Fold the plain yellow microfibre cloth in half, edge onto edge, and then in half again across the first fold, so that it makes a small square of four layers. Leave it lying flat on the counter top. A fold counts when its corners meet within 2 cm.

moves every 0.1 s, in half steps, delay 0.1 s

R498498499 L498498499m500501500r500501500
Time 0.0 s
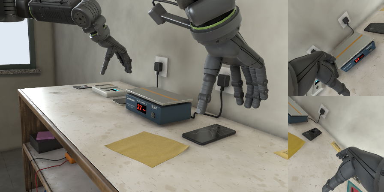C514 R533528350500600500582500557081t513490603i518589604m503590605r489590602l476588586e483463271 L480535466500600500418500443080t513510603i518411604m503410605r489410602l476412586e388487477

R493502510500496500500t500506501i500494501m500494500r500494500l500496502 L502500486t500494501i500506501m500506500r500506500l500504502
R487508525502490501500t500511501i500489501m500488500r500488500l500491504 L506504466499498497500t500489501i500511501m500512500r500512500l500509504
R481514544502484501500t500512501i500487501m500488500r500488500 L514510443499496497500t500488501i500513501m500512500r500512500
R477518558504482502500t500512500i500489500m500488500r500488500l500495502 L518514427499494497500t500488500i500511500m500512500r500512500l500505502e548482484
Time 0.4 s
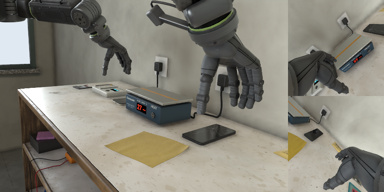C514 R532529353500600500581500559070t513498605i518580606m503581605r489581602l476581589e484463272 L480535463501600500418500443070t513502605i518420606m503419605r490419602l476419589e389487477

R473522569504480502500t500512500i500489500m500488500r500488500l501493502 L522516414499494497500t500488500i500511500m500512500r500512500l501507502e561464474
R470526574504480502500t500505500i500499500m500498500r500495500l501493502 L523518406499494497500t500495500i500501500m500502500r500505500l501507502e569456467
R466532579504480502500t501521497i500490499m500494499r500495500l500491501 L525520397497494497500t501479497i500510499m500506499r500505500l500509501e577454459
R464536583504480502500t500503500i500496500m500496500 L526524394497494497500t500497500i500504500m500504500e582454451
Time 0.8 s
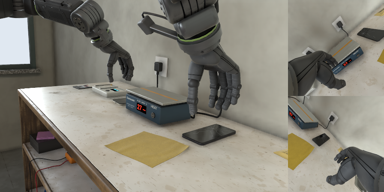C514 R528533364499600501574500568049t513510605i518570606m503571605r490570602l477573591e488461280 L485538448502600499420501440048t513490605i518429606m503429605r490431602l477427591e398483473

R466542583504478502500t501514498i500491499m500493499l500497500 L527528392497494497500t501488498i500508499m500506499l500503500e589456440
R466546583506478502500t500494501i500501500m500499500 L527532392499494497500t499506501i500499500m500501500e590472437
R469552578506478502500e545536563 L526534394499494497500e588482433
R469556572506480502500t499492501e545546558 L525538397499494497500e585488430
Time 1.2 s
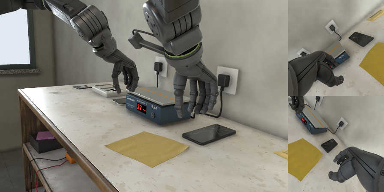C514 R523540378498600502565500576034t513518604i518564605m503565605r490567602l477569591e494460293 L490543430504600498422502437035t513483604i518436605m503435605r490433602l477431591e412476464

R474560561504480500500e541548552 L523544406497494497500t500503500e577502433
R478562551504480500500e535546550 L519550415e569518441
R483562539504484502500 L514554432496496498500e557530455
R487560525504488502500 L510556452
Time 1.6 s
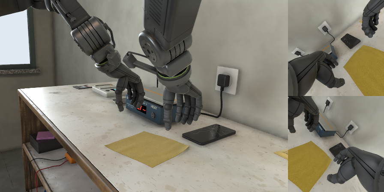C514 R519550388497600504556499583041t512513605i518566605m503566605r490567602l477569592e501466302 L494551415505600498424502435040t512487605i518434605m503434605r490433602l477431592e426475453

R492548514 L504546471499498497500
L499528487
L498512495
hold
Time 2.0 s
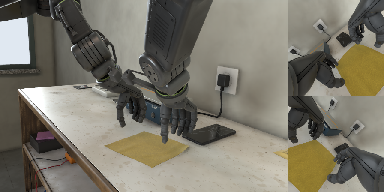C514 R518558391495600505552498585041t512513605i518566605m503566605r490567602l477569592e504473306 L495558410506600497425502434040t513487604i518434605m503434605r490433602l477431592e432480449

L497500501500500500500
L497498501
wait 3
R496498500 L496498500
L495496502
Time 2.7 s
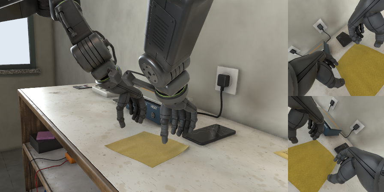C514 R518558391496600505552498585041t512513605i518566605m503566605r490567602l477569592e504473306 L495558410505600497425502434040t513487604i518434605m503434605r490433602l477431592e432481449

R496498500
hold
hold
R497502501 L498504499
R496530500 L498532499
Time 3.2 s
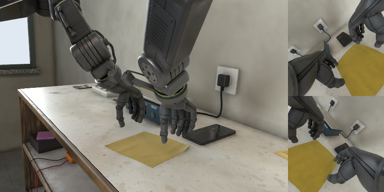C514 R518558391496600505552498585041t512513605i518566605m503566605r490567602l477569592e504473306 L495558410506600497425502434040t513487604i518434605m503434605r490433602l477431592e431481449

R496558500 L498560499
R497562501 L498566499e516540494
R497548501 L498550499
R497526501 L496526498
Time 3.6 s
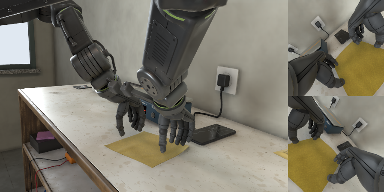C514 R518565391496600505552498585041t512513605i518566605m503566605r490567602l477569592e506479307 L495565410505600497425502434040t513487604i518434605m503434605r490433602l477431592e433485448

hold
R496504498
hold
Rt501499500 Lt500502500
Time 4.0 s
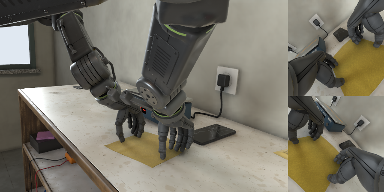C514 R518568391496600505552498585040t512513605i518566605m503566605r490567602l477569592e507481307 L495568410506600497425502434039t513486604i518434605m503434605r490433602l477431592e434487448

Lt499503500
Rt501505500i500495500m500496500r500495500l500494500 Lt500496500i500505500m500504500r500505500l500506500
hold
Ri500495500m500496500r500495500l500495500 Li500505500m500504500r500505500l500506500
Rt501505500i500495500m500496500r500495500l500495500 Lt500496500i500505500m500504500r500505500l500505500
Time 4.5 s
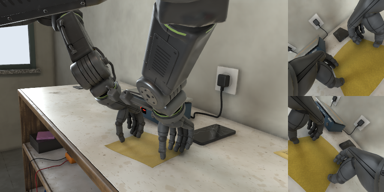C514 R518568391495600505552498585036t512515604i518562605m503564605r490563602l477564592e507481307 L495568410505600497425502434035t513485604i518438605m504437605r490437602l477436592e434487448

Ri500495500m500496500r500495500l500495500 Li500505500m500504500r500505500l500505500
Rt501505500i500495500m500496500r500494500l500495500 Lt500496500i500505500m500504500r500505500l500505500
Rt500505500i500495500m500496500r500494500l500495500 Lt500496500i500505500m500504500r500505500l500505500
Rt500506500i500495500m500496500r500494500l500495500 Lt500496500i500505500m500504500r500505500l500505500
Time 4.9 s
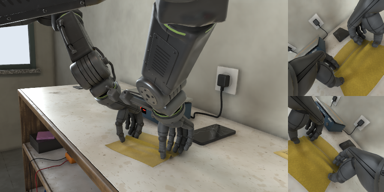C514 R518568391495600505552499585028t512517605i518556605m503559605r490557602l477558592e507481307 L495568410505600497425502434028t513484604i518444605m504441605r490443602l477442592e434487448

Rt500506500i500495500m500496500r500494500l500495500 Lt500495500i500505500m500504500r500505500l500505500
Rt500506500i500495500m500496500r500494500l500495500 Lt500495500i500505500m500504500r500505500l500505500
Rt500507500i500495500m500496501r500494500l500495500 Lt500495500i500505500m500504500r500506500l500505500
Rt500507500i500494500m500496501r500494500l500495500 Lt500494500i500505500m500504500r500506500l500505500
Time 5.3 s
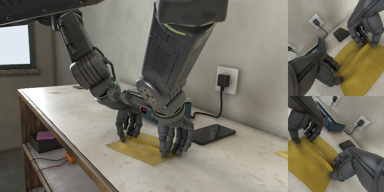C514 R517568391495600505552498585019t512521605i518550605m503554605r490549603l477552592e507481307 L495568410505600497425502434020t513481604i518450605m504446605r490449602l477449592e434487448

Rt500507500i500494500m500495500r500494500l500495500 Lt500494500i500506500m500504501r500506500l500505500
Rt500508499i500494499m500494499r500494500l500495500 Lt500493500i500506500m500504501r500506500l500505500
Rt500508500i500494499m500494500r500494499l500495500 Lt500494500i500506499m500505500r500506500l501505500
Rt500507500i500495499m500495500l500495500 Lt499494500i500506498m500505500r500505500l501505500
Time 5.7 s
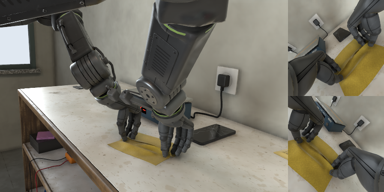C514 R518568391496600505552498585006t512527605i518543606m503548605r489542603l477545592e507481307 L495568410506600497425502434010t513476605i518456606m504452605r489457603l476455592e434487448

Rm500495500l500496500 Lt499493500m500505500
Rt500502499m500495500 L499506502t499493499m500505500
Rm500495500 Lt500492499m500505500
Rt501511497i499496498m500499499 Lt500492499m500505500
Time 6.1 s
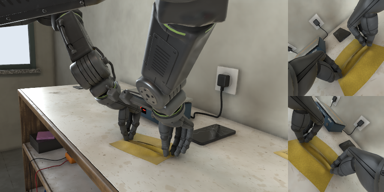C514 R518568391496600505552498585000t512530606i518541605m503542606r489538602l476540592e507481307 L495568410506600497425502434000t513471605i518462604m504457605r489461603l477460592e434487448

Rt502520494i499492497m500498498
Rt503528489i498489495m500497497 Lt500492500m500499500
Rt503528488i498487494m501495497 Lt499491499i500498501m500499500
Rm501495497 Lt499491498i500499500m500501499
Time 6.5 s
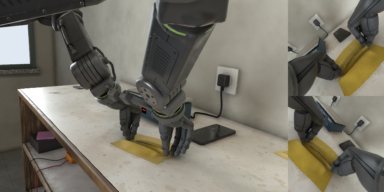C514 R518568391496600505552498585000t512533605i519540605m503541605r489538602l476540592e507481307 L495568410506600497425502434000t513468606i518460605m503460606r489462603l477460592e434487448

Lt500485495i499506497m500506498
Lt501478491i498511495m501508497
Lt503474488i498514494m501508496
hold
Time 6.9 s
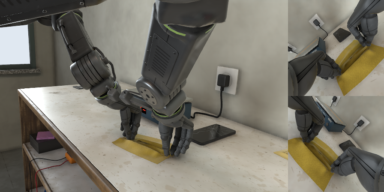C514 R518568391496600505552498585000t512533605i518540605m504542605r489538602l476540592e507481307 L495568410506600497425502434000t512463605i517458605m504462605r489462603l477460592e434487448

hold
Lt504477489
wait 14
R500500500 L497502501
R500496500t503520491i499492496m500498498r500504501l499503501 L497498501t503483492i499509496m499503498r499497500l498497501
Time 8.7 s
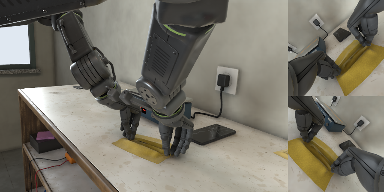C514 R517568391496600505552498585000t511534605i518540605m504542605r489538602l476540592e507481307 L495568410506600497425502434000t512462605i518459605m505462605r489462603l477460592e434487448

R500492500t502502497i500506500m500509500r499513502l498512502 L497492501t502502499i500493501m499490501r499488501l497489502
R498486499t501485500i500519501m500515500r499521501l499521501 L497486501t501520500i500480501m499481501r499480501l499480501
R498480499t501480500i499517500m500518500r500520500l501521499 L497480501t501525501i500481500m499476501r500482500l501480499
R496478500t501481501i500517500m500514501r501512499 L496478498i500486499m500484500r501490499
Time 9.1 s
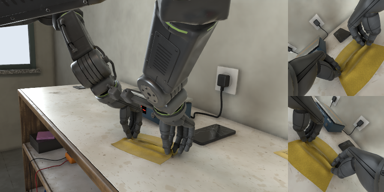C514 R518566391496600505552498585012t512528604i518552606m504553605r488554603l475556594e507480307 L495567410505600497425502434010t513470604i518446607m503449605r488447604l475445593e434486448

R496480500t500491500r501507499 L498480499m500491500r501492499l501493499
R497482501i500504500m500503500l501502499 L498482499
Lt500501500l501498500
hold
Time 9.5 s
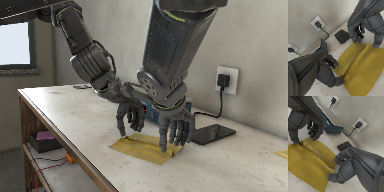C514 R518563391496600505552498585037t512514605i518564605m504564605r490564602l477565592e506478306 L495563410506600497425502434036t513485605i518437605m503436606r489436602l476435592e433484448

R497496501t500501500l500501500
hold
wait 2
R496500505500490500500 L493500497500490500500
R496500509500482500500 L489502491500482500500
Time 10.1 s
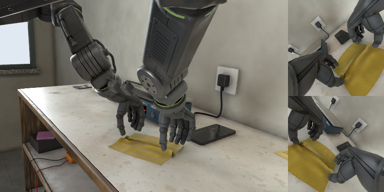C514 R518563391496600505552498585036t513515605i517564605m504564605r490564602l477566592e506477306 L495563410506600497425502434036t513485605i518437605m503436606r489436602l477434592e433484448

R497504512500476500500 L488504488500478500500e517498477
R495510511500478500500 L488510488500478500500e519496471
R497516507 L492516494e516494474
R497520503 L494520498e513498480
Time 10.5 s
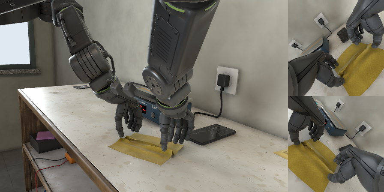C514 R518564392495600504542498591036t513515605i517564605m504564605r490564602l477566592e505475310 L493564408506600497433502426036t513485605i518437605m503436606r489436602l477434592e435484445

R497522501501498498500 L496522498e511504485
R498520499 L496520498
R498514499 L497514501
R498508499500500500500t500497500i500503500m500502500r500502500l500502500 Lt500502500i500498500m500498500r500498500l500498500
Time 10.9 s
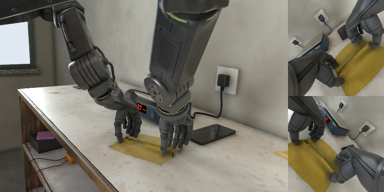C514 R518567393495600504540498592036t513515605i517564605m504564605r490564602l477566592e506478311 L493568408506600498435502424036t513485605i518437605m503436606r489436602l477434592e437484443

R497504501t500491500i500508500m500508500r500508500l500508500 Lt500508500i500492500m500492500r500493500l500492500
R497504501t500483500i500513500m500513500r500513500l501509500 Lt500516499i500487500m501484499r500487500l500489499
Rt500481499i500511500m500511500r500511500l501507499 Lt499522499i500486500m501480499r500486500l500489497
Rt501483499 Lt499521498m501483498l500492497
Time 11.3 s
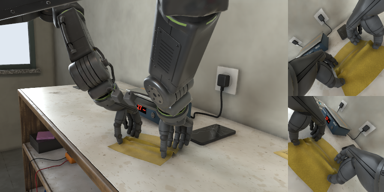C514 R518568393495600504540498592049t512510605i518572606m504571605r489572602l477574592e506478311 L493568408506600498435502424048t513490605i518429606m503428605r489429603l477426592e437484443

Rt501488498l499504499 L496504498t500516498m500495500l500496498
Lm500501501
R498494499t500497499m499503501 L496494498t500493501i499502500m499503501r500504500l500502501
R497486501t500508502i500498500m499498501r500496500l500496501 L498486499t500478503i499508501m500507501
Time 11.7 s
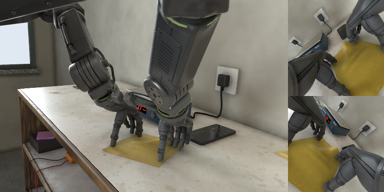C514 R518568393495600504540498592071t513493603i518578606m504576605r489578602l477579590e507479311 L493568408506600498435502424080t513512603i518420605m504414604r489419602l477421590e437484443

R497476501t500517502i500495500m500496500r500494500l501494502 L497476501t501467502i499513501m500509501
R496470500t500524501i500491500m500493499 L497470501t501467498i500515500m500509500
R496474500t499503500i500498500m500497500l500494500 L496474500t501475495i500512498m500508499r500503500l500502501
R496480500t499501499i500495499m500494500r500493500l500490500 L498480499t499515499i501495499m500502500r500504500l500505501
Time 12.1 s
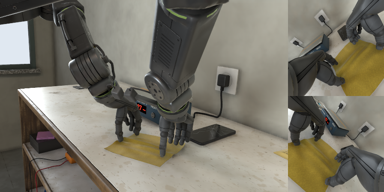C514 R518565393495600504540498592052t513508605i518572606m503573605r489573602l477574592e506476311 L493565408506600498435502424039t514480605i517433606m504423606r489423602l477422591e436483443

R498490499t500503500i500491500m500489501r500488500l500490500 Lt499517501i500496500m500505500r500509500l500510501
Rt500510500i500488500m500488500r500489500l500496500 Lt499509501i500503500m500510500r500511500l500512500
Rt500511500i500495500m500495500r500495500l500496500 L497498501t500497500i500505500m500512500r500512500l500510500
Rt500504500i500496500m500497500r500497500 Lt500496500i500505500m500510500r500505500l500503500
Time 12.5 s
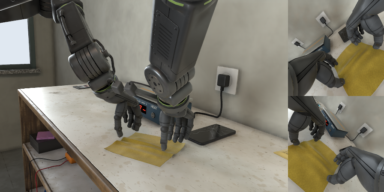C514 R518563393495600504540498592037t513513605i517563605m503562606r489562602l477563592e505473311 L493563408506600498435502424041t513487605i517434606m504431605r489432603l477433592e436481443

Rt500503500m500498500 Lt500496500i500504500m500505500r500505500l500503500
Rt501509498i500494499m500496499 Li500502500m500501500
Rt500502500i500499500m500499500 Lt501485497i500508498m500503499
Lt500499500i500501500m500501500
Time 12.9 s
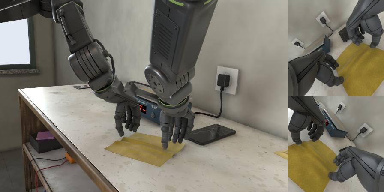C514 R518563393495600504540498592025t513521604i517558605m503558605r490559602l477561592e505473311 L493563408506600498435502424029t513482605i517440605m504440605r489440603l477439592e436481443

R497500501500498500500t499502500i500497500m500496500r500495500l500495500 L496502498500498500500t500497500i500504500m500504500r500505500l500505500
R501504503500496500500t500505499i500497500m500498500 L496506494500494500500m500504501
R501508503500494500500t500502500i500498500m500498500r500498500l500499500 L494510493i500501500m499500500
R502514501t500502500i500499500m500499500r500499500l500499500 L495512496t500491498i500504499m500502499
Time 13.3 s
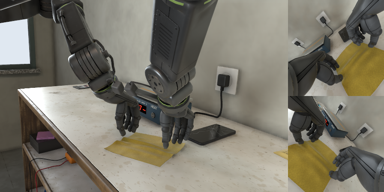C514 R518563393495600504539498592019t513524604i517555605m503555605r490555602l477557592e505473312 L493563408506600498436502423019t513476604i517445605m504444605r489445603l477443592e436482443

R498516499t501510498i500494499m500496499 L496514498t500499500i500501500m500501500
R497516501t500502500i500498500m500499500 L498516499t500493498i500504499m500504499
R497516501t500497500 L498516499t500504501i500499500m500501500
R497516501t499495501 L498516499i500499501
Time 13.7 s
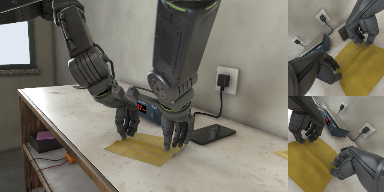C514 R518566393495600504537498593010t513530603i517552605m503553605r490555602l477557592e505474312 L493566407506600498437502422012t513471603i517447605m503446605r489446603l477444592e437484442

R496514498t500497501i500501500 L497514501e504506495
Ri500501500
L496504500
R497504501 Lm500500501
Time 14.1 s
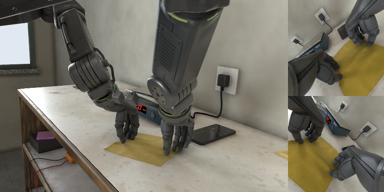C514 R518568393495600504537498593016t513526604i517553605m503554605r490554602l477556592e506477312 L493568407506600498437502422015t513474604i517446606m503446605r489446603l477444592e438484442

Lt499502501
Rt500505500i500496500m500495500r500494500l500494500 Lt499497501i500506500m500504501r500506500l500505500
Rt500505500
Rt500505500i500495500m500495500r500494500l500494500 Lt500496500i500507500m500505500r500506499l500506500
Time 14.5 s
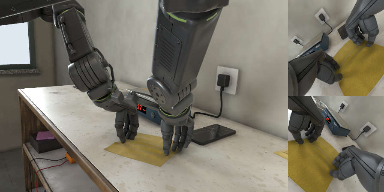C514 R518568393495600504537498593014t512526605i518553605m503553605r489553602l477555592e506477312 L493568407506600498437502422013t513473604i517447606m504447605r489447603l477445592e438484441

Rt500505500i500495500m500495500r500494500l500494500 Lt500494500i500507500m500505500r500506499l500506500
Rt500505500i500495500m500495500r500494500l500494500 Lt500494500i500507500m500505500r500506500l500506500
Rt500505500i500495500m500495500r500494500l500494500 Lt500494500i500508498m500505500l500506500
Rt500505500i500495500m500495500r500494499l500494499 Lt500493500m500505500r500505500l500506500
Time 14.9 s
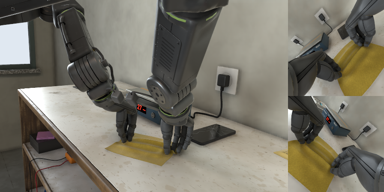C514 R518568393495600504537498593002t513532605i518547605m503546605r489545603l477547592e506477312 L493568407506600498437502422001t513469605i518455606m504454605r489455602l477453592e438484441

R498504499t500506499i500495499m500495500r500495499l500495499 Lt500498499m500505500r500505500l500505500
Rt500508499i500494498m500494500 Li500505498m500505499
Rt500509497m500498499 Lt500489497i499505498m500502499
Rt501518493i499493497m501496497 Lt501479494i499508497m500502498
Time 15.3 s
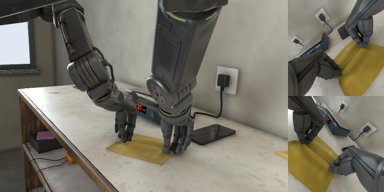C514 R518567393495600504537498593000t513533606i518541605m503543606r489539602l476540591e506477312 L493568407506600498437502422000t513469606i518458605m503459606r489461603l476459592e438484442

Rt502528489i498488495m501492496 Lt502472489i498513495m500504497
Rt502528488i498487494 Lt502473488i498515494
Lt502474488m501505497
Rm502490496 Li498516493
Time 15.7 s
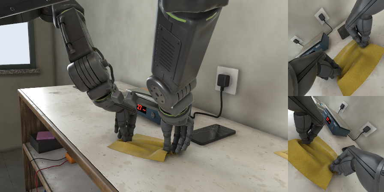C514 R518567393495600505537498593000t513537605i520540605m502543606r489538602l476540591e506477312 L493568407506600498437502422000t513464605i518456606m503460605r489462602l476460592e438484442

Rt503526488
hold
hold
hold
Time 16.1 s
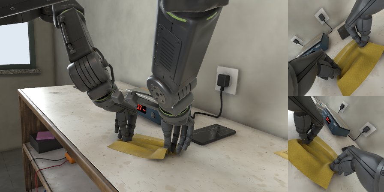C514 R518567393495600505537498593000t514537605i520541605m505543606r489538602l476540591e506477312 L493568407506600498437502422000t513463605i517456606m504459605r489462602l476460592e438484441

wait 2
R497498501 L497496501
R498490499t502526488 L497488501t503476489i499516493
R497480501t500516493i498493497m498497497r499506501l499505502 L499480502t502486494i500508497m500499500r499494501l499495500
R496472500t499495499i498508501m498511500r499513501l498514502 L497472501t500505499i500493500m500487501r499485501l498487501
R496472500t499481500i499520501m499520500r499519501l500523500 L496472500t499519500i500485500m500483501r500480501l500477500
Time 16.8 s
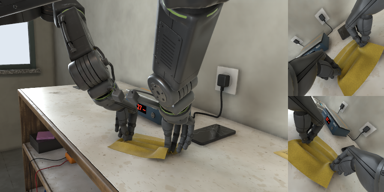C514 R518566393495600504537498593000t514537605i520542605m505544607r489539602l476541592e506475312 L493567407506600498437502422000t513463605i518455606m504459605r489460603l476459592e437484442

R496478498t499477500i498519500m500517499r500517500 L496476500t499524500i500482499m500485500r500483499l501483500
R496486500t500483500r501511499l502510499e497490503 L497486501t500517500m500488500r501490499
Rt500493499r501507499l501504499 Lm500494500r501494499l501495499
Li500499500l501497499
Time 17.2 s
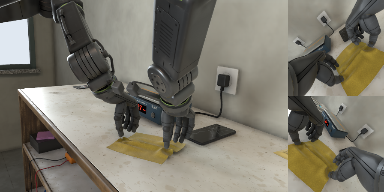C514 R518562393495600504537498593031t512518605i518561606m503562605r489560602l476563592e504471313 L493563407506600498437502422030t513482605i518439605m504440605r489440603l476438593e436481442

hold
hold
hold
R499502502500510500500t500497500i500503499m500502500r500502500l500502500 L497500503500510500500t500502500i500497500m500497500r500498500l500497500
R501504503500520500500m500503500r500503500l500503500 L498502504500520500500r500497500
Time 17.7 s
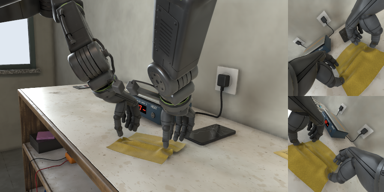C514 R518562393495600504537498593034t513516604i518562606m503563605r489563602l476565592e504471312 L493562407506600498437502422034t513485604i518438605m504438605r490437602l477435592e436481442

R502506505500526500500i500503500 L499506506501526498500t500502500
R504510506501524498500 L501512507500526500500m500499500
R503516503501518498500 L499518506500518500500e497508507
R501522503 L498524504e501510503
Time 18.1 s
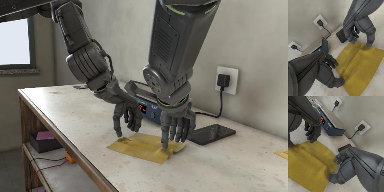C514 R519563394495600505548498588040t513514604i518566605m503566605r489566602l476567592e506477310 L493564408505600498428502431039t513486604i518435605m503435605r490434602l477433592e435481445

R498524499 L497524501
R498522499e504512511 L497522501
R498514499
L497506501
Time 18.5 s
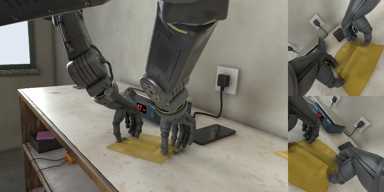C514 R519567394496600505552498586040t513513604i518566605m503566605r489566602l476567592e507481310 L493568408505600497425502434039t513487604i518435605m503435605r490434602l477433592e435483445

hold
hold
hold
Rt500503501i500497500m500497501r500497500l500496500 Lt499498500i500503500m500503500r500503500l500503500
Rt500505500i500495500m500495500r500495500l500494500 Lt500495500i500505500m500505500r500505500l500505500
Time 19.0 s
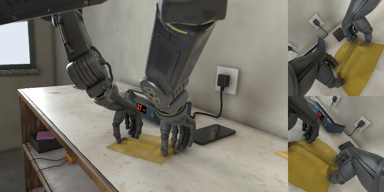C514 R519568394496600505552498586040t512513604i518566605m503566605r489566602l476567592e507481311 L493568408505600497425502434039t513487604i518435605m504435605r490434602l477433592e435483445

Rt500505500i500495500m500495500l500494500 Li500505500r500505500l500505500
R497504501t500505500i500494500m500494500r500495500l500494500 Li500505500m500505500r500505500l500505500
Rt500504500i500494500m500495500r500495500l500495500 Lt500496500i500505500m500505500r500505500l500505500
Rt500504500i500494500m500495500l501494500 Lt500496500i500505500m500505500r500505500l500505500
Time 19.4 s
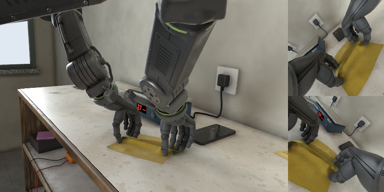C514 R519568394496600505552498586030t512517605i518559606m503559605r489560602l476559592e507481311 L493568408505600497425502434031t513484604i518441605m504441605r490440602l477439592e435483445

Rt500505500i500494500m500495500r500496500l501495500 Lt500495500i500505500m500505500r500505500l500505500
Ri500494500m500495500r500496500l500495500 Li500505500m500505500r500505500l500505500
Rt501505500i500494500m500495500r500496500l500495500 Lt500495500i500505500m500505500r500505500l500505500
Rt501506500i500494500m500495500r500496500l500495500 Lt500494500i500505500m500505500r500505500l500505500
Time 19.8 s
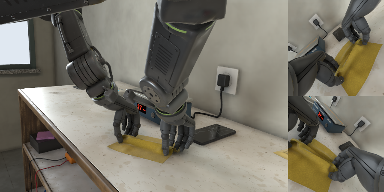C514 R519568394496600505552498586020t512520605i518551606m503553605r489555602l477553592e507480311 L493568408505600497425502434022t513482605i518448605m504447605r490447602l477446592e435483445

Rt500506500i500494500m500495500r500496500l500495500 Li500506500m500505500r500505500l500505500
Rt500506500i500494500m500495500r500496500l500495500 Lt500494500i500506500m500505500r500505500l500505500
Rt500506500i500493499m500495500r500495500l500495500 Lt500493500i500506500m500505500r500506500l500505500
Rt500507500i500493498m500495500r500495500l500495500 Lt500493500i500506499m500505500r500506500l500505500
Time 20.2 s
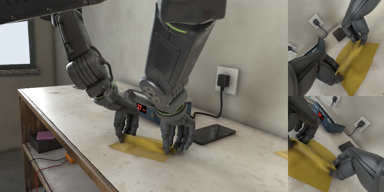C514 R519568394496600505552498586008t512525605i518545606m503547605r489550602l477546592e507480311 L493568408505600497425502434011t513478605i518454606m504453605r490453602l476452592e435483445

Rt500507500m500495500r500495500l500495500 Lt500493499i500507498m500505500r500506500l501505500
Rt500507499m500495500r500495500l500496500 Lt500492499m500505500r500506500l501505500
Rt500505499i499500500m500498500r500494500 Lm500505500l500504500
Rt501513496i499495498m500497498r500494500 Lt500496500l500503500
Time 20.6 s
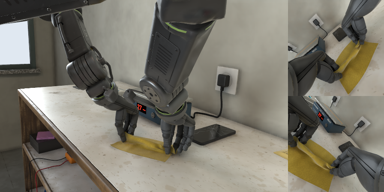C514 R519567394496600505552498586000t512529606i518541605m503541606r489543602l476541592e507480311 L493568408505600497425502434000t513472605i518460605m504459605r489460603l477458592e435483445

Rt502521492i498490496m501496497 Lt500490497i499504499m500501499
Rt503526489i498487494m501494497 Lt501481493i498508496m500504497
Ri499486494 Lt502475489i498512494m500506496
Rm500494497 Li498513494
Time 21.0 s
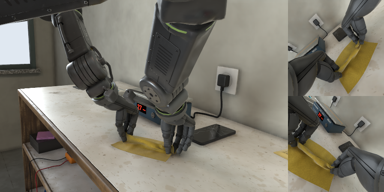C514 R519568394496600505552498586000t512530605i518541605m504542605r489538602l477540592e507481311 L493568408505600497425502434000t513471605i517460605m503461604r490462603l477460592e435483445

Rt503526489m500493497 Lm501505498
hold
L497504501t503476490
Lt502475490
Lm501504498
R497490497495500502500 L496490498495500502500
R494464493486500507500 L496462494489500506500t502475489m501505498
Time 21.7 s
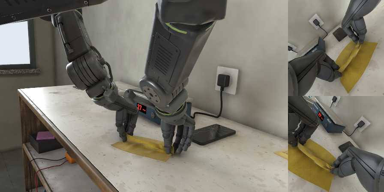C514 R519568394496600505552498586000t511530605i517541605m503541606r489538602l477540592e507481311 L493568408505600497425502434000t513469605i518459605m503463604r490462603l477460592e435483445

R488436482480500511500e470414520 L488436482481500509500i497514493
R477420462475500513500e470422489 L475420463475500513500
R463422440471500516500e474448458 L463426440469500515500
R453436423469498517500e477462447 L457438423469500517500i496515493
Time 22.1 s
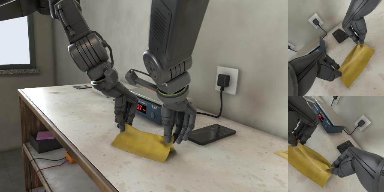C514 R517558390490599494552510585000t511530605i517541605m503541606r489538602l477540592e504470312 L491558404500599486426490434000t514468605i520458605m503464605r490462603l477460592e432479448

R452452418468498519500e480474446 L456454420469500517500
R454466424468498519500 L458468425469500517500
R463478440471498516500 L466480442474500515500
L478490464
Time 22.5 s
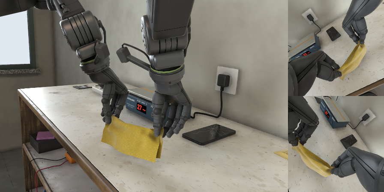C514 R510551377481596478550529582000t511530605i517541605m503541606r489538602l477540592e500464303 L484551391491595469427472437000t513468605i519458605m503464605r490462603l477460592e430476448

R487494486
hold
L496498498
hold
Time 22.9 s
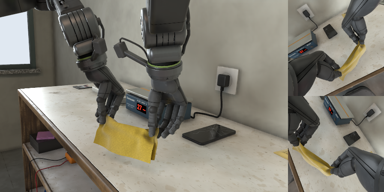C514 R508550373478593472548535580000t511530605i517541605m503541606r489538602l477540592e499464301 L482550387488593464428467439000t513468605i519458605m503464605r490462603l477460592e430477448

hold
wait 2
R498508499500512500500 L504508511498512499500
R498516499500524500500e505508509 L510518522498524499500e490514518
R499526506500532500500e512518514 L519528537500532500500
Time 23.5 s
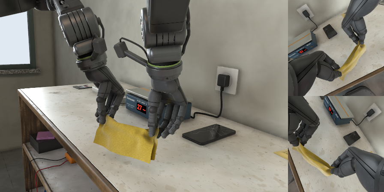C514 R508550373478593472549536579000t511530605i517541605m503541606r489538602l477540592e499463302 L482550387487593464427467440000t513468605i519458605m503464605r490462603l477460592e430477449

R504534515500534500500e516520524 L525534543500534500500
R516538529500524500500 L531538548500524500500
R530540541 L538540553
R541540552 L545542558
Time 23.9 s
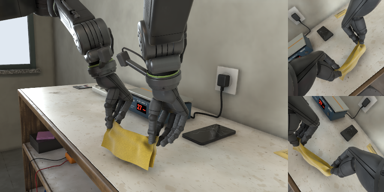C514 R509555375473593476562536569000t511530605i517541605m503541606r489538602l477540592e501466305 L486555394481592467418466453000t513468605i519458605m503464605r490462603l477460592e429481452

R547542557 L547542562501502498500
R548538560 L548538560
R544532554501500498500e519550552 L543532556t502477490
R530522537t503519493i500493497m500498498r500504501l499504501e514542532 L529520539t501484493i498509496m501499499r500496500l499496500
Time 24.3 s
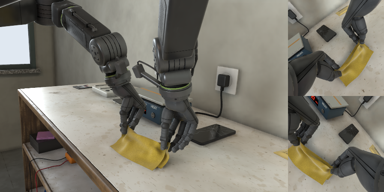C514 R517562384472593476563537568000t511530605i517541605m504541606r489538602l477540592e504471316 L494562404480592467417466456000t513468605i519458605m503464605r490462603l477460592e429488454

R515510520t502505497i500504499m500507499r499510501l499509501 Lt500497498i499497500m500489501r499489500l499490501
Rt501495499i500513501m500513500r499517501l500515500 Lt499507500i499487501m500485501r500487500l499485501
Rt501492499i500515500m500512500r500511500l500511500 Lt499510500i499488499m501486500l501488500
Rt501491501i500511500r501507499l501506499 L498500499t500510501i499490499m501490500r501492500l501493499
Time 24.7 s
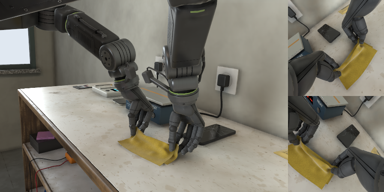C514 R521565389472593476564536568002t512532604i518546605m503548605r488548603l476549593e506476320 L498565409480592467417467455001t513467604i518454606m503454605r489453602l476451593e429490455

Rt500496500i500503499l501503499 Lt500504500i500497499m500495500r500495500l501497499
R498500499i500499500
Ri500499500l500502500 Ll500499500
hold
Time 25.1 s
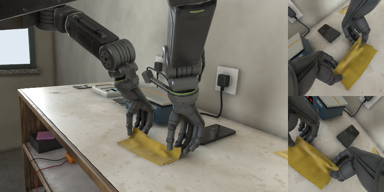C514 R521565389472593477564536568019t513524604i518555605m503555605r489555602l477556591e506476320 L498565409481593467417467455018t513476604i518445605m503445605r489445602l477444592e429491455

Rt500500501 Lm500501500
hold
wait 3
R506500507511500490500t500498500i500502500m500502500r500502500l500502500 L504498506511500490500t500502500i500498500m500498500r500498500l500498500
R514500513525502478500i500503500r500503500l500503500 L510498511524500480500t500504500i500497500m500496500r500497500l500496500
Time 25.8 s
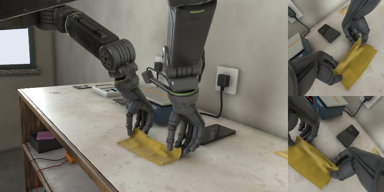C514 R521565389473593477564535568019t512524605i518555605m503555605r489555602l477557592e506476320 L498565409481593468417467455018t512476604i518445605m503446605r489445602l477443592e429491455

R520502515532500470500t500496499i500504500m500504500r500504500l500504500 L516498513533500473500i500496500m500496500r500496500l500496500
R522502514535500469500t500498499i500502500m500502500r500502500l500502500 L519500511535500469500t500503500m500497500l500497500e513502486
R520502513533500473500t500496500i500503500m500503500r500503500l500503500 L517500507532500470500t500503500i500497500m500497500r500497500l500497500e511510490
R519502512530500476500 L515500506529500473500e512508488
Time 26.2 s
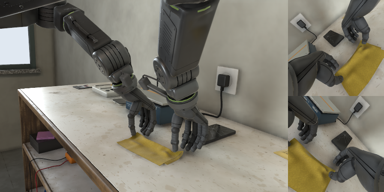C514 R525566392488599494568513572025t512521604i518558605m503559605r489559602l477561592e506475317 L502565411495599485414488451026t512480604i518441605m503441605r489440602l477439592e430489453

R513500510522500484500r500502500 L509498504521500483500e508502491
L504498502511500490500
hold
hold
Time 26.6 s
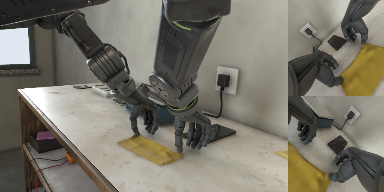C514 R528566394496600506568498573030t512518605i518560605m503560605r489561602l477562592e507480312 L504565412505600496413502451030t512482604i518439605m503439605r489439602l477437592e432490451

hold
hold
R489496495504500495500e499502491 L496502498506500496500
R480492491511500490500e500504480 L496502498510500491500
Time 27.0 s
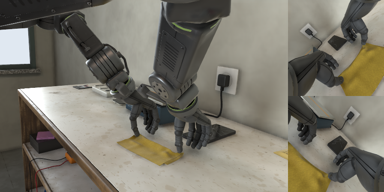C514 R528566394497600506568498573030t512518605i518560605m503560605r489561602l477562592e507481312 L504565412505600496413502451030t512482604i518439605m503439605r489439602l477437592e432490451

R477492488515500485500e500506476 L496504498510500491500
R476496490517500486500e501508478 L496506498e502518501
R483504493513500490500e501506492 L496508498e498526504
R489510500e500502504 L497508501e498528510
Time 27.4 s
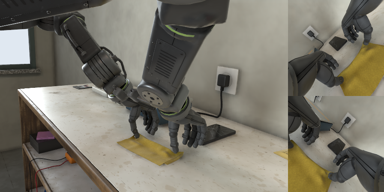C514 R525565393504599514568487572030t512518605i518560605m503560605r489561602l477562592e507481308 L504566412509600501413508451030t512482604i518439605m503439605r489439602l477437592e433490450

R496510500503498497500e501500513 L497506501
R499506502e501500513
R503500503e501498509
R507500505500500500500
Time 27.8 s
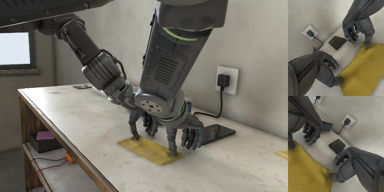C514 R525567393506598516567484572030t512518605i518560605m503560605r489561602l477562592e507481309 L504567412509600501413508451030t512482604i518439605m503439605r489439602l477437592e432494451

R510498507
R511498509 Lt500501501
R511498509
R508500508
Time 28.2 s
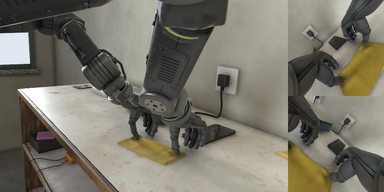C514 R527567394506599516567484572030t512518605i518560605m503560605r489561602l477562592e507481310 L504567412509600501413508451029t512482604i518439605m503439605r489439602l477437592e432494451

R505500504 Lt501501500
hold
hold
hold
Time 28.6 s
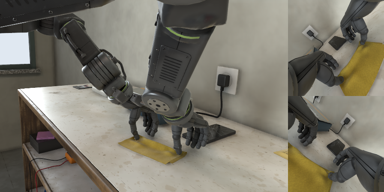C514 R528567395506599516567484572030t513518605i518560605m503560605r489561602l477562592e507481311 L504567412509600501413508451029t513482604i518439605m503439605r489439602l477437592e432494451

R500476496497500501500 L498492499500504500500t500503500i500499500m500499500r500499500l500499500
R500452489495500502500t500498500i500503500m500503500r500503500l500503500 L498486499500510500500
R502432475493498501500t500492500i500508500m500508500r500508500l500508500 L499476497502522501500
R505424459493498501500t500491500i500509500m500510500r500509500l500509500 L497470497502534501500t500500501
R510424437490498502500t500493500i500507500m500507500e463428454 L499466493502542501500t500499500
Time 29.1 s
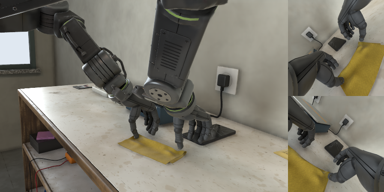C514 R528561393505599514567486573036t512515605i518564605m503564605r489564602l477566592e505475310 L504566412509600501411508456033t513484604i518438605m503439605r489438603l477437592e431493452

R514428421490498502500l500503500e461442433 L500466489501546503500
R515436409492498503500e461458418 L501468483501546503500
R517444401492498503500e454456424 L502468479501546503500
R517454394492498503500e451456431 L503470473501546503500
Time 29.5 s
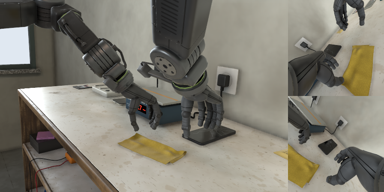C514 R531549381504599510566490574049t512509605i518571605m503571605r489570602l476573592e499465299 L504560410507600500402507479032t513483604i518438605m503438605r489438603l477437592e428488455

R517460394490498502500e448458438 L504472471501548503500
R516466398490498502500e450464448 L503478468501548503500
R517470405490498502500e457476449 L503482467501546503500
R516474413489498504500e465496446 L504490465501546503500e508496491
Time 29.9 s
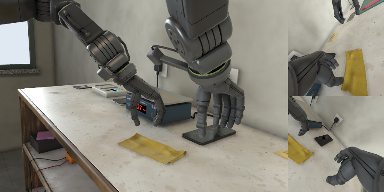C514 R534542364502600505566494575050t512508605i518571605m503571605r489571602l476573592e491459287 L505556406505600499400505506032t513483604i518438605m503438605r489438603l477437592e428484455

R513480425 L504494465501546503500e509512493
R506488450492498503500 L503500467501546503500e511522494
L504504471501546503500e511522494
L501512478501548503500
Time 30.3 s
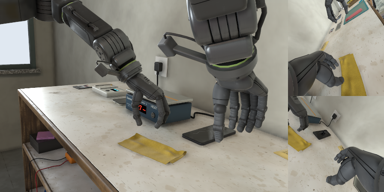C514 R537539351500600501565499576050t512508605i518571605m503571605r489571602l476573592e485459277 L506555400503600499405503532032t513483604i518438605m503438605r489438603l477437592e429484453

L501514487501544503500
L499510493500532500500
L499504497500518500500
hold
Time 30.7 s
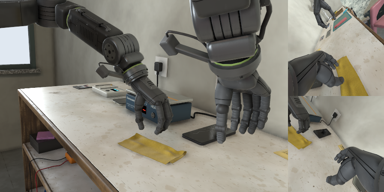C514 R537539350500600500565500576050t512508605i518571605m503571605r489571602l476573592e485459277 L507557397501600500416501555032t513483604i518438605m503438605r489438603l477437592e431489453

L496500498
hold
hold
L499516497
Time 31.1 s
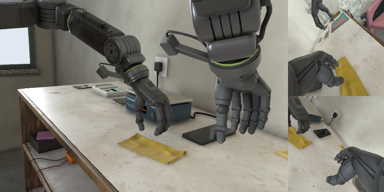C514 R537539349500600500565500576050t512508605i518571605m503571605r489571602l476573592e485459277 L507557396501600500418501557032t513483604i518438605m503438605r489438603l477437592e431490453

L500532496
L498548495e510524491
L497550497500498500500e510526491
L496544498e510524491
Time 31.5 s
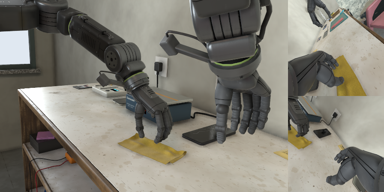C514 R537539350500600500565500576050t512508605i518571605m503571605r489571602l476573592e485459277 L507563396501600499418501557032t513483604i518438605m503438605r489438603l477437592e432492452

L498534499e508516492
L498520499
hold
L496506500
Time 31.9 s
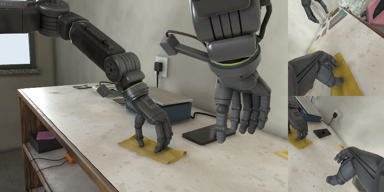C514 R537539350500600500565500576050t512508605i518571605m503571605r489571602l476573592e485459277 L507568396501600500418501557032t513483604i518438605m503439605r489438603l477437592e433495451

hold
hold
Lt500496500i500504500m500504500r500506500l500505500
hold
Lm500504500r500506500l500505500
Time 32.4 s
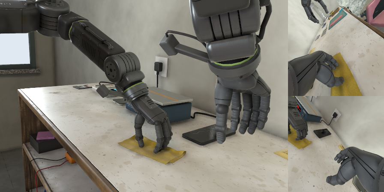C514 R537539349500600500565500576050t512508605i518571605m503571605r489571602l476573592e485459277 L507568396501600500418501557030t512483604i518440605m503440605r489441603l476439592e433495451

Lt500495500i500504500m500504500r500506500l500505500
Lm500504500r500506500l500505500
Li500504500m500504500r500506500l501506500
Lt501495500i500504500m500504500r500506499l501506500
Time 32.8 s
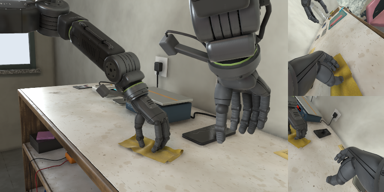C514 R537539349500600500565500576050t512508605i518571605m503571605r489571602l476573592e485459277 L507568396500600500417500556023t512481605i518444605m503445605r489448603l476445592e433495451

Lt501494500i500504500m500504500r500506499l500506500
Li500504500m500504500r500506500l500506500
Lt500493499i500504500m500504500r500505500l500506500
Lt500493499i500504500m500504500r500505500l500506500
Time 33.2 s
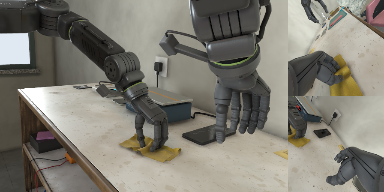C514 R537539349500600500565500576050t512508605i518571605m503571605r489571602l476573592e485459277 L507568396500600500417500556016t512478605i518449605m503450605r489456602l477453592e433495451

Li500504500m500505500r500505500l500506500
Lt501495500i500504500m500505500
Lt501496500i500504500m500505500
Lt501494500i500505500m500505500
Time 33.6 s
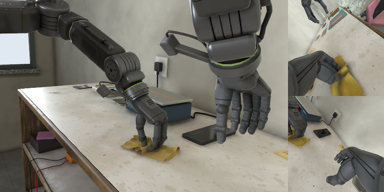C514 R537539349500600500565500576050t512508605i518571605m503571605r489571602l476573592e485459277 L507568395501600500418501557007t512473605i518453605m503455605r489461602l476460592e433495451

Lt501498500i500506500m500501500
Li500506499
Lt500496499i500506498m501502499
Lt501486496i499507497m501504498
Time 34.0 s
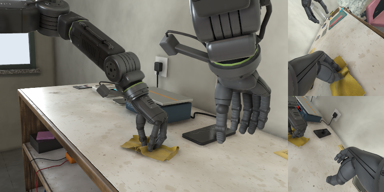C514 R537539349500600500565500576050t512508605i518571605m503571605r489571602l476573592e485459277 L507568395501600500418501557005t512474605i519456606m503456606r489461602l477460592e433495451

Lt502478493i498511496m501507498
Lt503473489i498513494m500508496
hold
Lt503477490i498513494
Lm501506497
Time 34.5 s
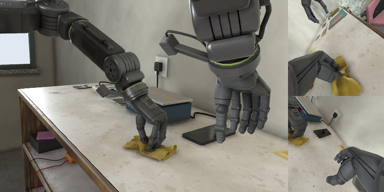C514 R537539350500600500565500576050t512508605i518571605m503571605r489571602l476573592e485459277 L507568396501600500417501557000t512469604i520458605m502458605r489461602l477460592e433495451

Li496512495
hold
Lt503477490i496513494m502507497
hold
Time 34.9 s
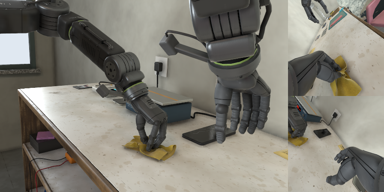C514 R537539349500600500565500576050t512508605i518571605m503571605r489571602l476573592e485459277 L507568396501600500418501557000t511468604i519458605m502458605r489461602l477460592e433495451

hold
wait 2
L497488501493500491500
L497470501486500481500
L501452498481500472500
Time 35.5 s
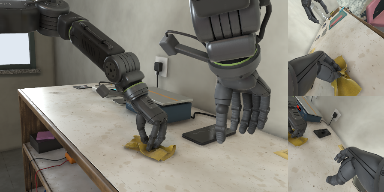C514 R537539349500600500565500576050t512508605i518571605m503571605r489571602l476573592e485459277 L507568396502600499418502557000t511468604i519458605m504458605r489461602l477460592e433495451

L504442495477500468500m500508496
L512440488476500466500
L521442483474500465500
L527452477474500465500
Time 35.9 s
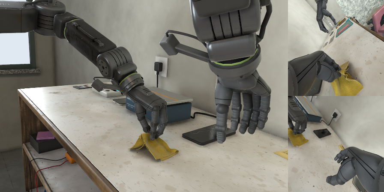C514 R537539350500600500565500576050t512508605i518571605m503571605r489571602l476573592e485459277 L509559394519597488420522555000t511468604i519458605m505457606r489461602l477460592e428495457

L533460475475502463500
L533470475475500463500
L531478479476500466500
L521488487482498475500
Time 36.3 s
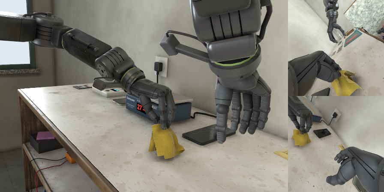C514 R537539350500600500565500576050t512508605i518571605m503571605r489571602l476573592e485459277 L515552390537589474427546551000t511468604i519458605m505457606r489461602l477460592e425506459

hold
hold
hold
hold
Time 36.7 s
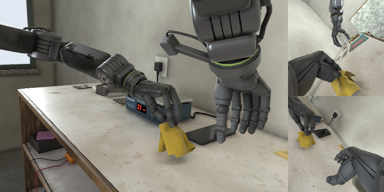C514 R537539350500600500565500576050t512508605i518571605m503571605r489571602l476573592e485459277 L518550388546583468432556547000t511468604i519458605m505457606r489461602l477460592e424516458

L488508508493500491500
L478518516486500481500
L461528529485500478500
L450532540488500482500
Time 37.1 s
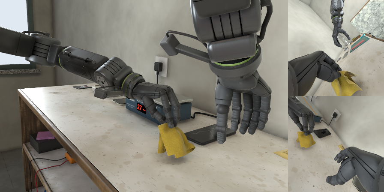C514 R537539349500600500565500576050t512508605i518571605m503571605r489571602l476573592e485459277 L517551389550579465434561545000t511468604i519458605m505457606r489461602l477460592e421521459

L444532548
L443532552
L442530553501500503500
L442532553504500506500
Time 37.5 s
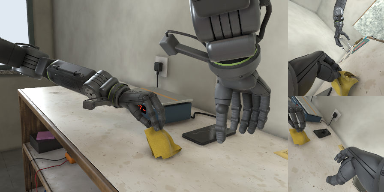C514 R537539350500600500565500576050t512508605i518571605m503571605r489571602l476573592e485459277 L509556396556573462439568541000t511468604i519458605m505457606r489461602l477460592e409530463

L442530553509500515500
L446530549514502519500
L452526545518502525500
L460522537519502528500
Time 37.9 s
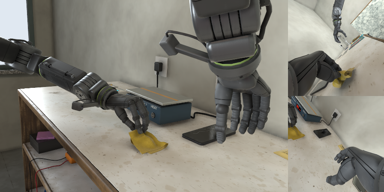C514 R537539350500600500565500576050t512508605i518571605m503571605r489571602l476573592e485459277 L500562405551578465435562544000t511468604i519458605m505457606r489461602l477460592e401525470

L474514526515500522500
hold
L493502506
hold
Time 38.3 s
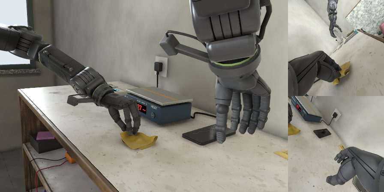C514 R537539350500600500565500576050t512508605i518571605m503571605r489571602l476573592e485459277 L495565410541586472429550549000t511468604i519458605m505457606r489461602l477460592e402514473

hold
hold
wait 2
L497500497
hold
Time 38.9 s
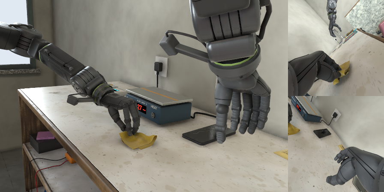C514 R537539350500600500565500576050t512508605i518571605m503571605r489571602l476573592e485459277 L494565410541587472428549549000t511468604i519458605m505457606r489461602l477460592e402513473

hold
hold
Lt504478491
Lt503485494i498507497m499504497r500496500l499496500
Lt502498499i499496500m499495499r499490501l499490501
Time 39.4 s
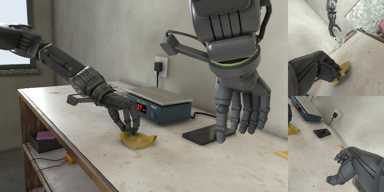C514 R537539350500600500565500576050t512508605i518571605m503571605r489571602l476573592e485459277 L494565410541587472428549549000t511467604i519458605m505457606r489461602l477460592e402514473

Lt502508500i499488500m499489499r500488500l499485501
Lt502510501i499486500m500489499r500487500l501486500
Li499490499r501492499l501492499
Li500497500m500498501l501497499
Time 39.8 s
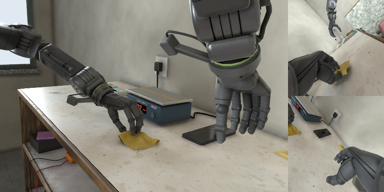C514 R537539350500600500565500576050t512508605i518571605m503571605r489571602l476573592e485459277 L494565410541587472428549549016t512474604i518446606m504446605r489447602l476444593e402514473

Lt500501500m500500501
L497498501t500503500i500498500m500498500r500497500l500497500
L491496505503500503500t500505500i500496500m500495500r500495500l500495500
L483492510507500509500t500504500
L477486512514500519500
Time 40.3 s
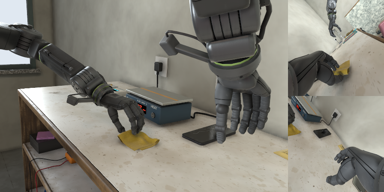C514 R537539350500600500565500576050t512508605i518571605m503571605r489571602l476573592e485459277 L494565410540587472428549549023t512479604i518443605m504443605r490442602l476440592e402513473

L477478512519500528500
L483472508523500534500
L489472506523500534500
L494478508518500525500
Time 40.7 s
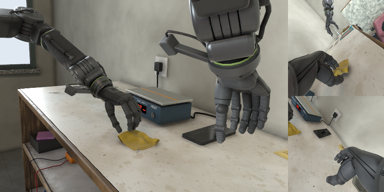C514 R537539350500600500565500576050t512508605i518571605m503571605r489571602l476573592e485459277 L491563412528594480423535553027t512481604i518441605m504440606r490440602l476438592e406497472

hold
hold
hold
hold
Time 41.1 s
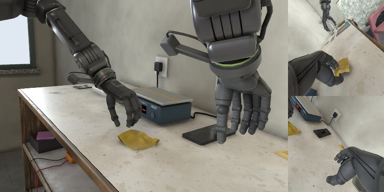C514 R537539349500600500565500576050t512508605i518571605m503571605r489571602l476573592e485459277 L490560413518597487420523555028t512481604i518441605m504440606r490440602l476438592e412481466

hold
hold
Le494518508
hold
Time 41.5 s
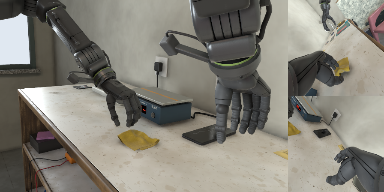C514 R537539350500600500565500576050t512508605i518571605m503571605r489571602l476573592e485459277 L490560413518598487420522556028t512481604i518441605m504440606r490440602l476438592e413480465

Le481556524
L496498498e471572531
Le466592533
L496500500502500501500e472590525
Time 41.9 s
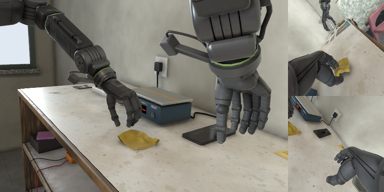C514 R537539349500600500565500576050t512508605i518571605m503571605r489571602l476573592e485459277 L490560413518598487420522556028t512481604i518441605m504440606r490440602l476438592e410487469

L501504498507498509500e494558508
L508506497514498519500
L511510494518500525500
L509510495519500526500
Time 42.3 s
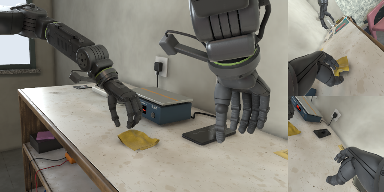C514 R537539350500600500565500576050t512508605i518571605m503571605r489571602l476573592e485459277 L490561413511599492418514556028t512481604i518441605m504440606r490440602l476438592e408498471

L501512498514500519500
L494514504
L488516508
L485514509
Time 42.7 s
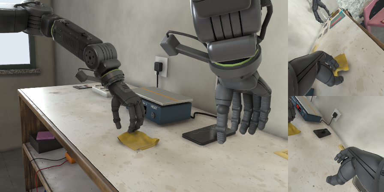C514 R537539349500600500565500576050t512508605i518571605m503571605r489571602l476573592e485459277 L491563413501600499418501557028t512481604i518441605m504440606r490440602l476438592e414495468

L483512508
L485510509
L486510507
L489508506
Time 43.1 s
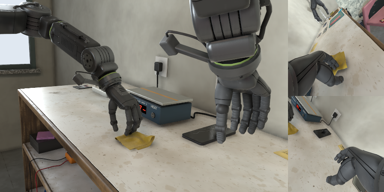C514 R537539350500600500565500576050t512508605i518571605m503571605r489571602l476573592e485459277 L489566414501600499417501556028t512481604i518441605m504440606r490440602l476438592e412497469

L491506505
hold
hold
hold
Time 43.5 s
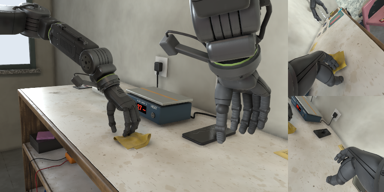C514 R537539350500600500565500576050t512508605i518571605m503571605r489571602l476573592e485459277 L488567415501600499418501557028t512481604i518441605m504440606r490440602l476438592e411497469

L498488499
L498474499
L498462499
L496458500
L496468500
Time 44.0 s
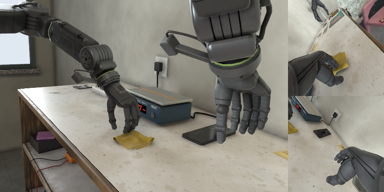C514 R537539350500600500565500576050t512508605i518571605m503571605r489571602l476573592e485459277 L488563415501600499417501556028t512481604i518441605m504440606r490440602l476438592e411496470

hold
hold
hold
hold
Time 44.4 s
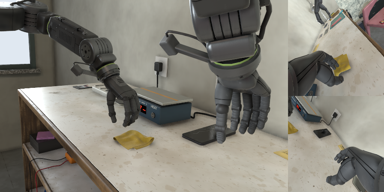C514 R537539350500600500565500576050t512508605i518571605m503571605r489571602l476573592e485459277 L488560415501600499417501556028t512481604i518441605m504440606r490440602l476438592e410494470

L502498496498484499500t500498500i500503500m500503500r500505500l500505500
L506498492497468497500t501493499i500504499m500502499
L510498487495458496500t500498500i500502500m500503500r500501500l500502500e512492492
L511498485495454496500t500497500i500502500m500501500r500501500l501501500e514506493
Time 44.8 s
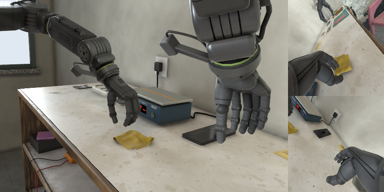C514 R537539350500600500565500576050t512508605i518571605m503571605r489571602l476573592e485459277 L489560414502600498412502547021t513477604i518444605m504442605r490444602l476442592e410494470

L512498483495452496500t501490497i500506499m500503499e517516492
L515498480495450496500t500499500i500501500m500501500l500501500e522524490
L515498480495450496500t500493498i500504499m500503499e526524485
L518500479495450496500t499505502i500498501m500501501
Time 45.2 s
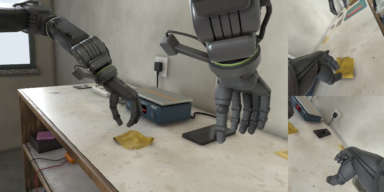C514 R537539350500600500565500576050t512508605i518571605m503571605r489571602l476573592e485459277 L491559412504600497402505522014t513472603i518447605m504444605r490445602l477443592e413495468

L517500477495452496500t500498500i500502500m500501500
L518500477496452494500t500505501i500498500
L518502477496452494500i500499500
L518502477496450494500
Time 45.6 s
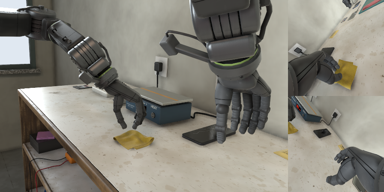C514 R537539349500600500565500576050t512508605i518571605m503571605r489571602l476573592e485460277 L494560408507600496400507494015t513474604i518447605m504446605r490445602l477443592e418499465

L516504479495450496500
L516504479495452496500e547506457
L516504479495452496500e551482452
L515504480495452496500e552464446
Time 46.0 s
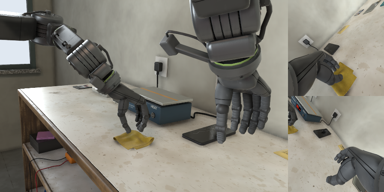C514 R537539350500600500565500576050t512508605i518571605m503571605r489571602l476573592e485460277 L498561404511599495406509466017t513476604i518446605m504446605r490445602l477443592e425503459

L512504481495452496500e552456440
L512504483495450496500e549454436
L511502485495450496500e546454433
L510502487495454496500e542460433
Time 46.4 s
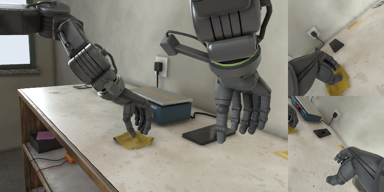C514 R537539349500600500565500576050t512508605i518571605m503571605r489571602l476573592e485459277 L501562401514599496420509441017t513476604i518446605m504446605r490445602l477443592e434497450

L506500492497468497500e527468453
hold
hold
hold
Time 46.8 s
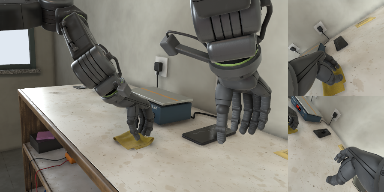C514 R537539349500600500565500576050t512508605i518571605m503571605r489571602l476573592e485459277 L502562400517599497432509427017t513476604i518446605m504446605r490445602l477443592e439491442

hold
hold
L499510502500498500500i500499500m500499500
L500518504e507504490
L500524504e509500484
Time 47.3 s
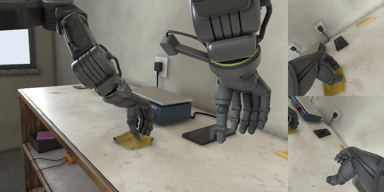C514 R537539349500600500565500576050t512508605i518571605m503571605r489571602l476573592e485459277 L502562400517599497432509427018t513476604i518446605m504446605r490445602l477443592e439491441

L499524502e510496482
L497520501e508502486
L497516501e507506490
hold
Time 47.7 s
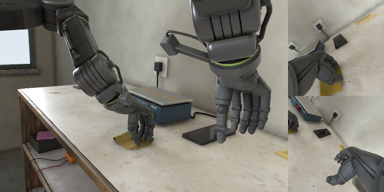C514 R537539349500600500565500576050t512508605i518571605m503571605r489571602l476573592e485459277 L503566400516599497433509427018t513476604i518445605m504445605r490445602l477443592e440491439

Lt500502500i500498500m500498500r500498500l500498500
L497502501499502502500t500503500
L499502502499506502500t500505500i500497500m500497500r500497500l500497500
L501500503497508501500t500506501m500497500r500497500l500497500
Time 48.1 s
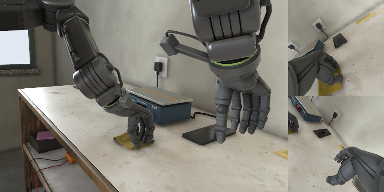C514 R537539350500600500565500576050t512508605i518571605m503571605r489571602l476573592e485459277 L503568400516599497432509427020t513476604i518443605m504444605r490443602l477442592e440491439

L503500503497508501500t499507501i500497500m500496500r500497500l500497500
L503500503497510501500t499508501i500497500r500497500l500497500
L503500503499510502500t499508500i500497500m500497500r500497500l500497500
L501502503499510502500t500509500i500497500m500497500r500496500l500497500
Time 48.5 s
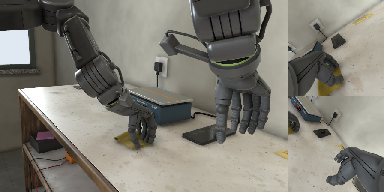C514 R537539350500600500565500576050t512508605i518571605m503571605r489571602l476573592e485459277 L503568401515599495429507430028t513480604i518440605m504440605r490440602l476438592e440491440

L501502503499508502500t500508500
hold
hold
Lt500504501
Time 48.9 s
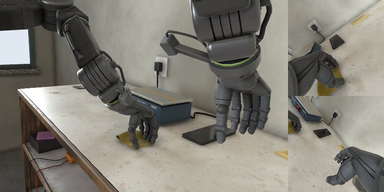C514 R537539349500600500565500576050t512508605i518571605m503571605r489571602l476573592e485459277 L504568401514599494426506433036t513486604i518437605m504437605r490437602l476435592e439491441

Lt500502501r500502500l500501500
Lt500493500i500504500m500501500r500505500l500505500
Lt501485498i500507499m500503500
Lt501483497i500508499m500504500r500504500l501504500
Lt500490498m500504500r500504500l501504500
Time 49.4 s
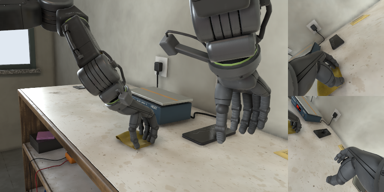C514 R537539349500600500565500576050t512508605i518571605m503571605r489571602l476573592e485459277 L504568401513599494425506434028t513481604i518441605m504438605r490440602l476439592e439491441

Lt500498500m500504500r500505500l500505500
Lt500502501r500505500l500505500
Lt500504501r500504500
Li500500501r500503500l500503500
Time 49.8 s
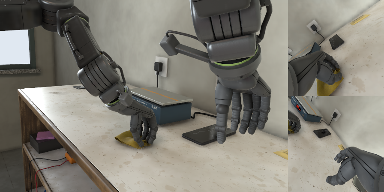C514 R537539349500600500565500576050t512508605i518571605m503571605r489571602l476573592e485459277 L504568401514599494426506434015t513472603i518446604m504443605r490446602l477445592e439491441

hold
Lt499502501
Lm500501501r500502500
Ll500501500
hold
Lm500501500r500502500l500501500
Li500501500l500501500
L497498501
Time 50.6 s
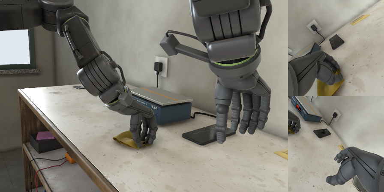C514 R537539349500600500565500576050t512508605i518571605m503571605r489571602l476573592e485459277 L504568401514599494426506434017t513476604i518446605m504445605r490450602l477449592e439491441

L497490501
L497480501
L497466503l500501500
L492456503t500501500i500497500m500499500r500496501l500497500
L486450507t500507500i500492500m500493500r500489500l500491500e487466510
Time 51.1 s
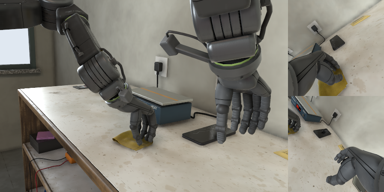C514 R537539350500600500565500576050t512508605i518571605m503571605r489571602l476573592e485459277 L504565401514599494426506433017t513476604i518447605m504445605r490451602l477449592e438489442

L483454508t500508500i500491500m500492500r500490500l499487500e484464513
L488468508r500492500l500489500
Lm500497500r500494500
hold
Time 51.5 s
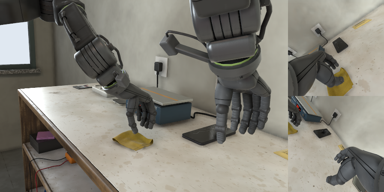C514 R537539349500600500565500576050t512508605i518571605m503571605r489571602l476573592e485459277 L502558402514599494426506434032t512483604i518438605m504438605r490440602l476437592e436484444

hold
hold
L488480512501502503500t500502500i500498500m500498500r500499500l500498500
L477462527503504503500t500507500i500493500m500493500r500493500l500493500
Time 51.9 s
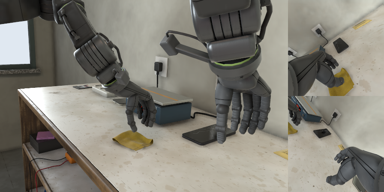C514 R537539349500600500565500576050t512508605i518571605m503571605r489571602l476573592e485459277 L502557402513599494425506434034t512484604i518437605m504437605r490436602l476435592e436483444

L463448545502506505500t500507500i500493500m500493500r500493500l501495500
L451446557502506505500l501495499
L439450570504506506500e428454560
L431454579504506506500e419458561
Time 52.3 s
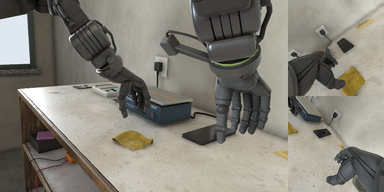C514 R537539350500600500565500576050t512508605i518571605m503571605r489571602l476573592e485459277 L496550410511599495423505436048t512491604i518430605m504430605r490429602l477428592e430478450

L424460585503506508500e410464563
L418466589503506508500e397472567
L417470591503506508500e396482560
L418476589505506509500e390486557
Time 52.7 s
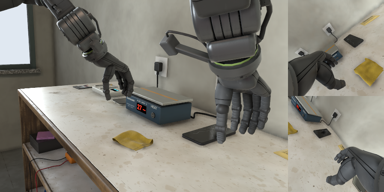C514 R537539350500600500565500576050t512508605i518571605m503571605r489571602l476573592e485459277 L484543424507600496421504439049t512491604i518430605m504430605r490429602l477427591e415472461

L422480586505506509500e394494548
L427484579505506509500e397500541
L434488572503506508500e405504533
L443490561503504508500
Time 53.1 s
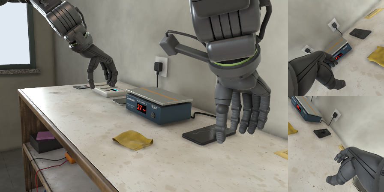C514 R537539350500600500565500576050t512508605i518571605m503571605r489571602l476573592e485459277 L471540438503600499419502442049t512491604i518430605m504430605r490429602l477427591e397470469

L461494540
hold
hold
hold
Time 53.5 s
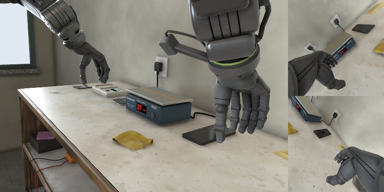C514 R537539350500600500565500576050t512508605i518571605m503571605r489571602l476573592e485459277 L465539444500600500418500443049t512491604i518430605m504430605r490429602l477427591e386471473

L498498499
hold
hold
hold
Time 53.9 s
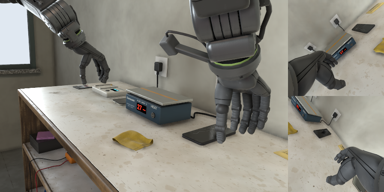C514 R537539350500600500565500576050t512508605i518571605m503571605r489571602l476573592e485459277 L465539444500600500418500443049t512491604i518430605m504430605r490429602l477427591e386471473

hold
hold
hold
hold
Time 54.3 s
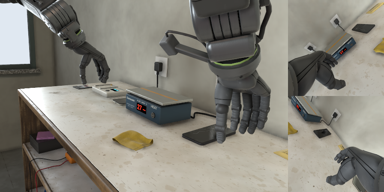C514 R537539350500600500565500576050t512508605i518571605m503571605r489571602l476573592e485459277 L465539444500600500418500443049t512491604i518430605m504430605r490429602l477427591e386471473

done
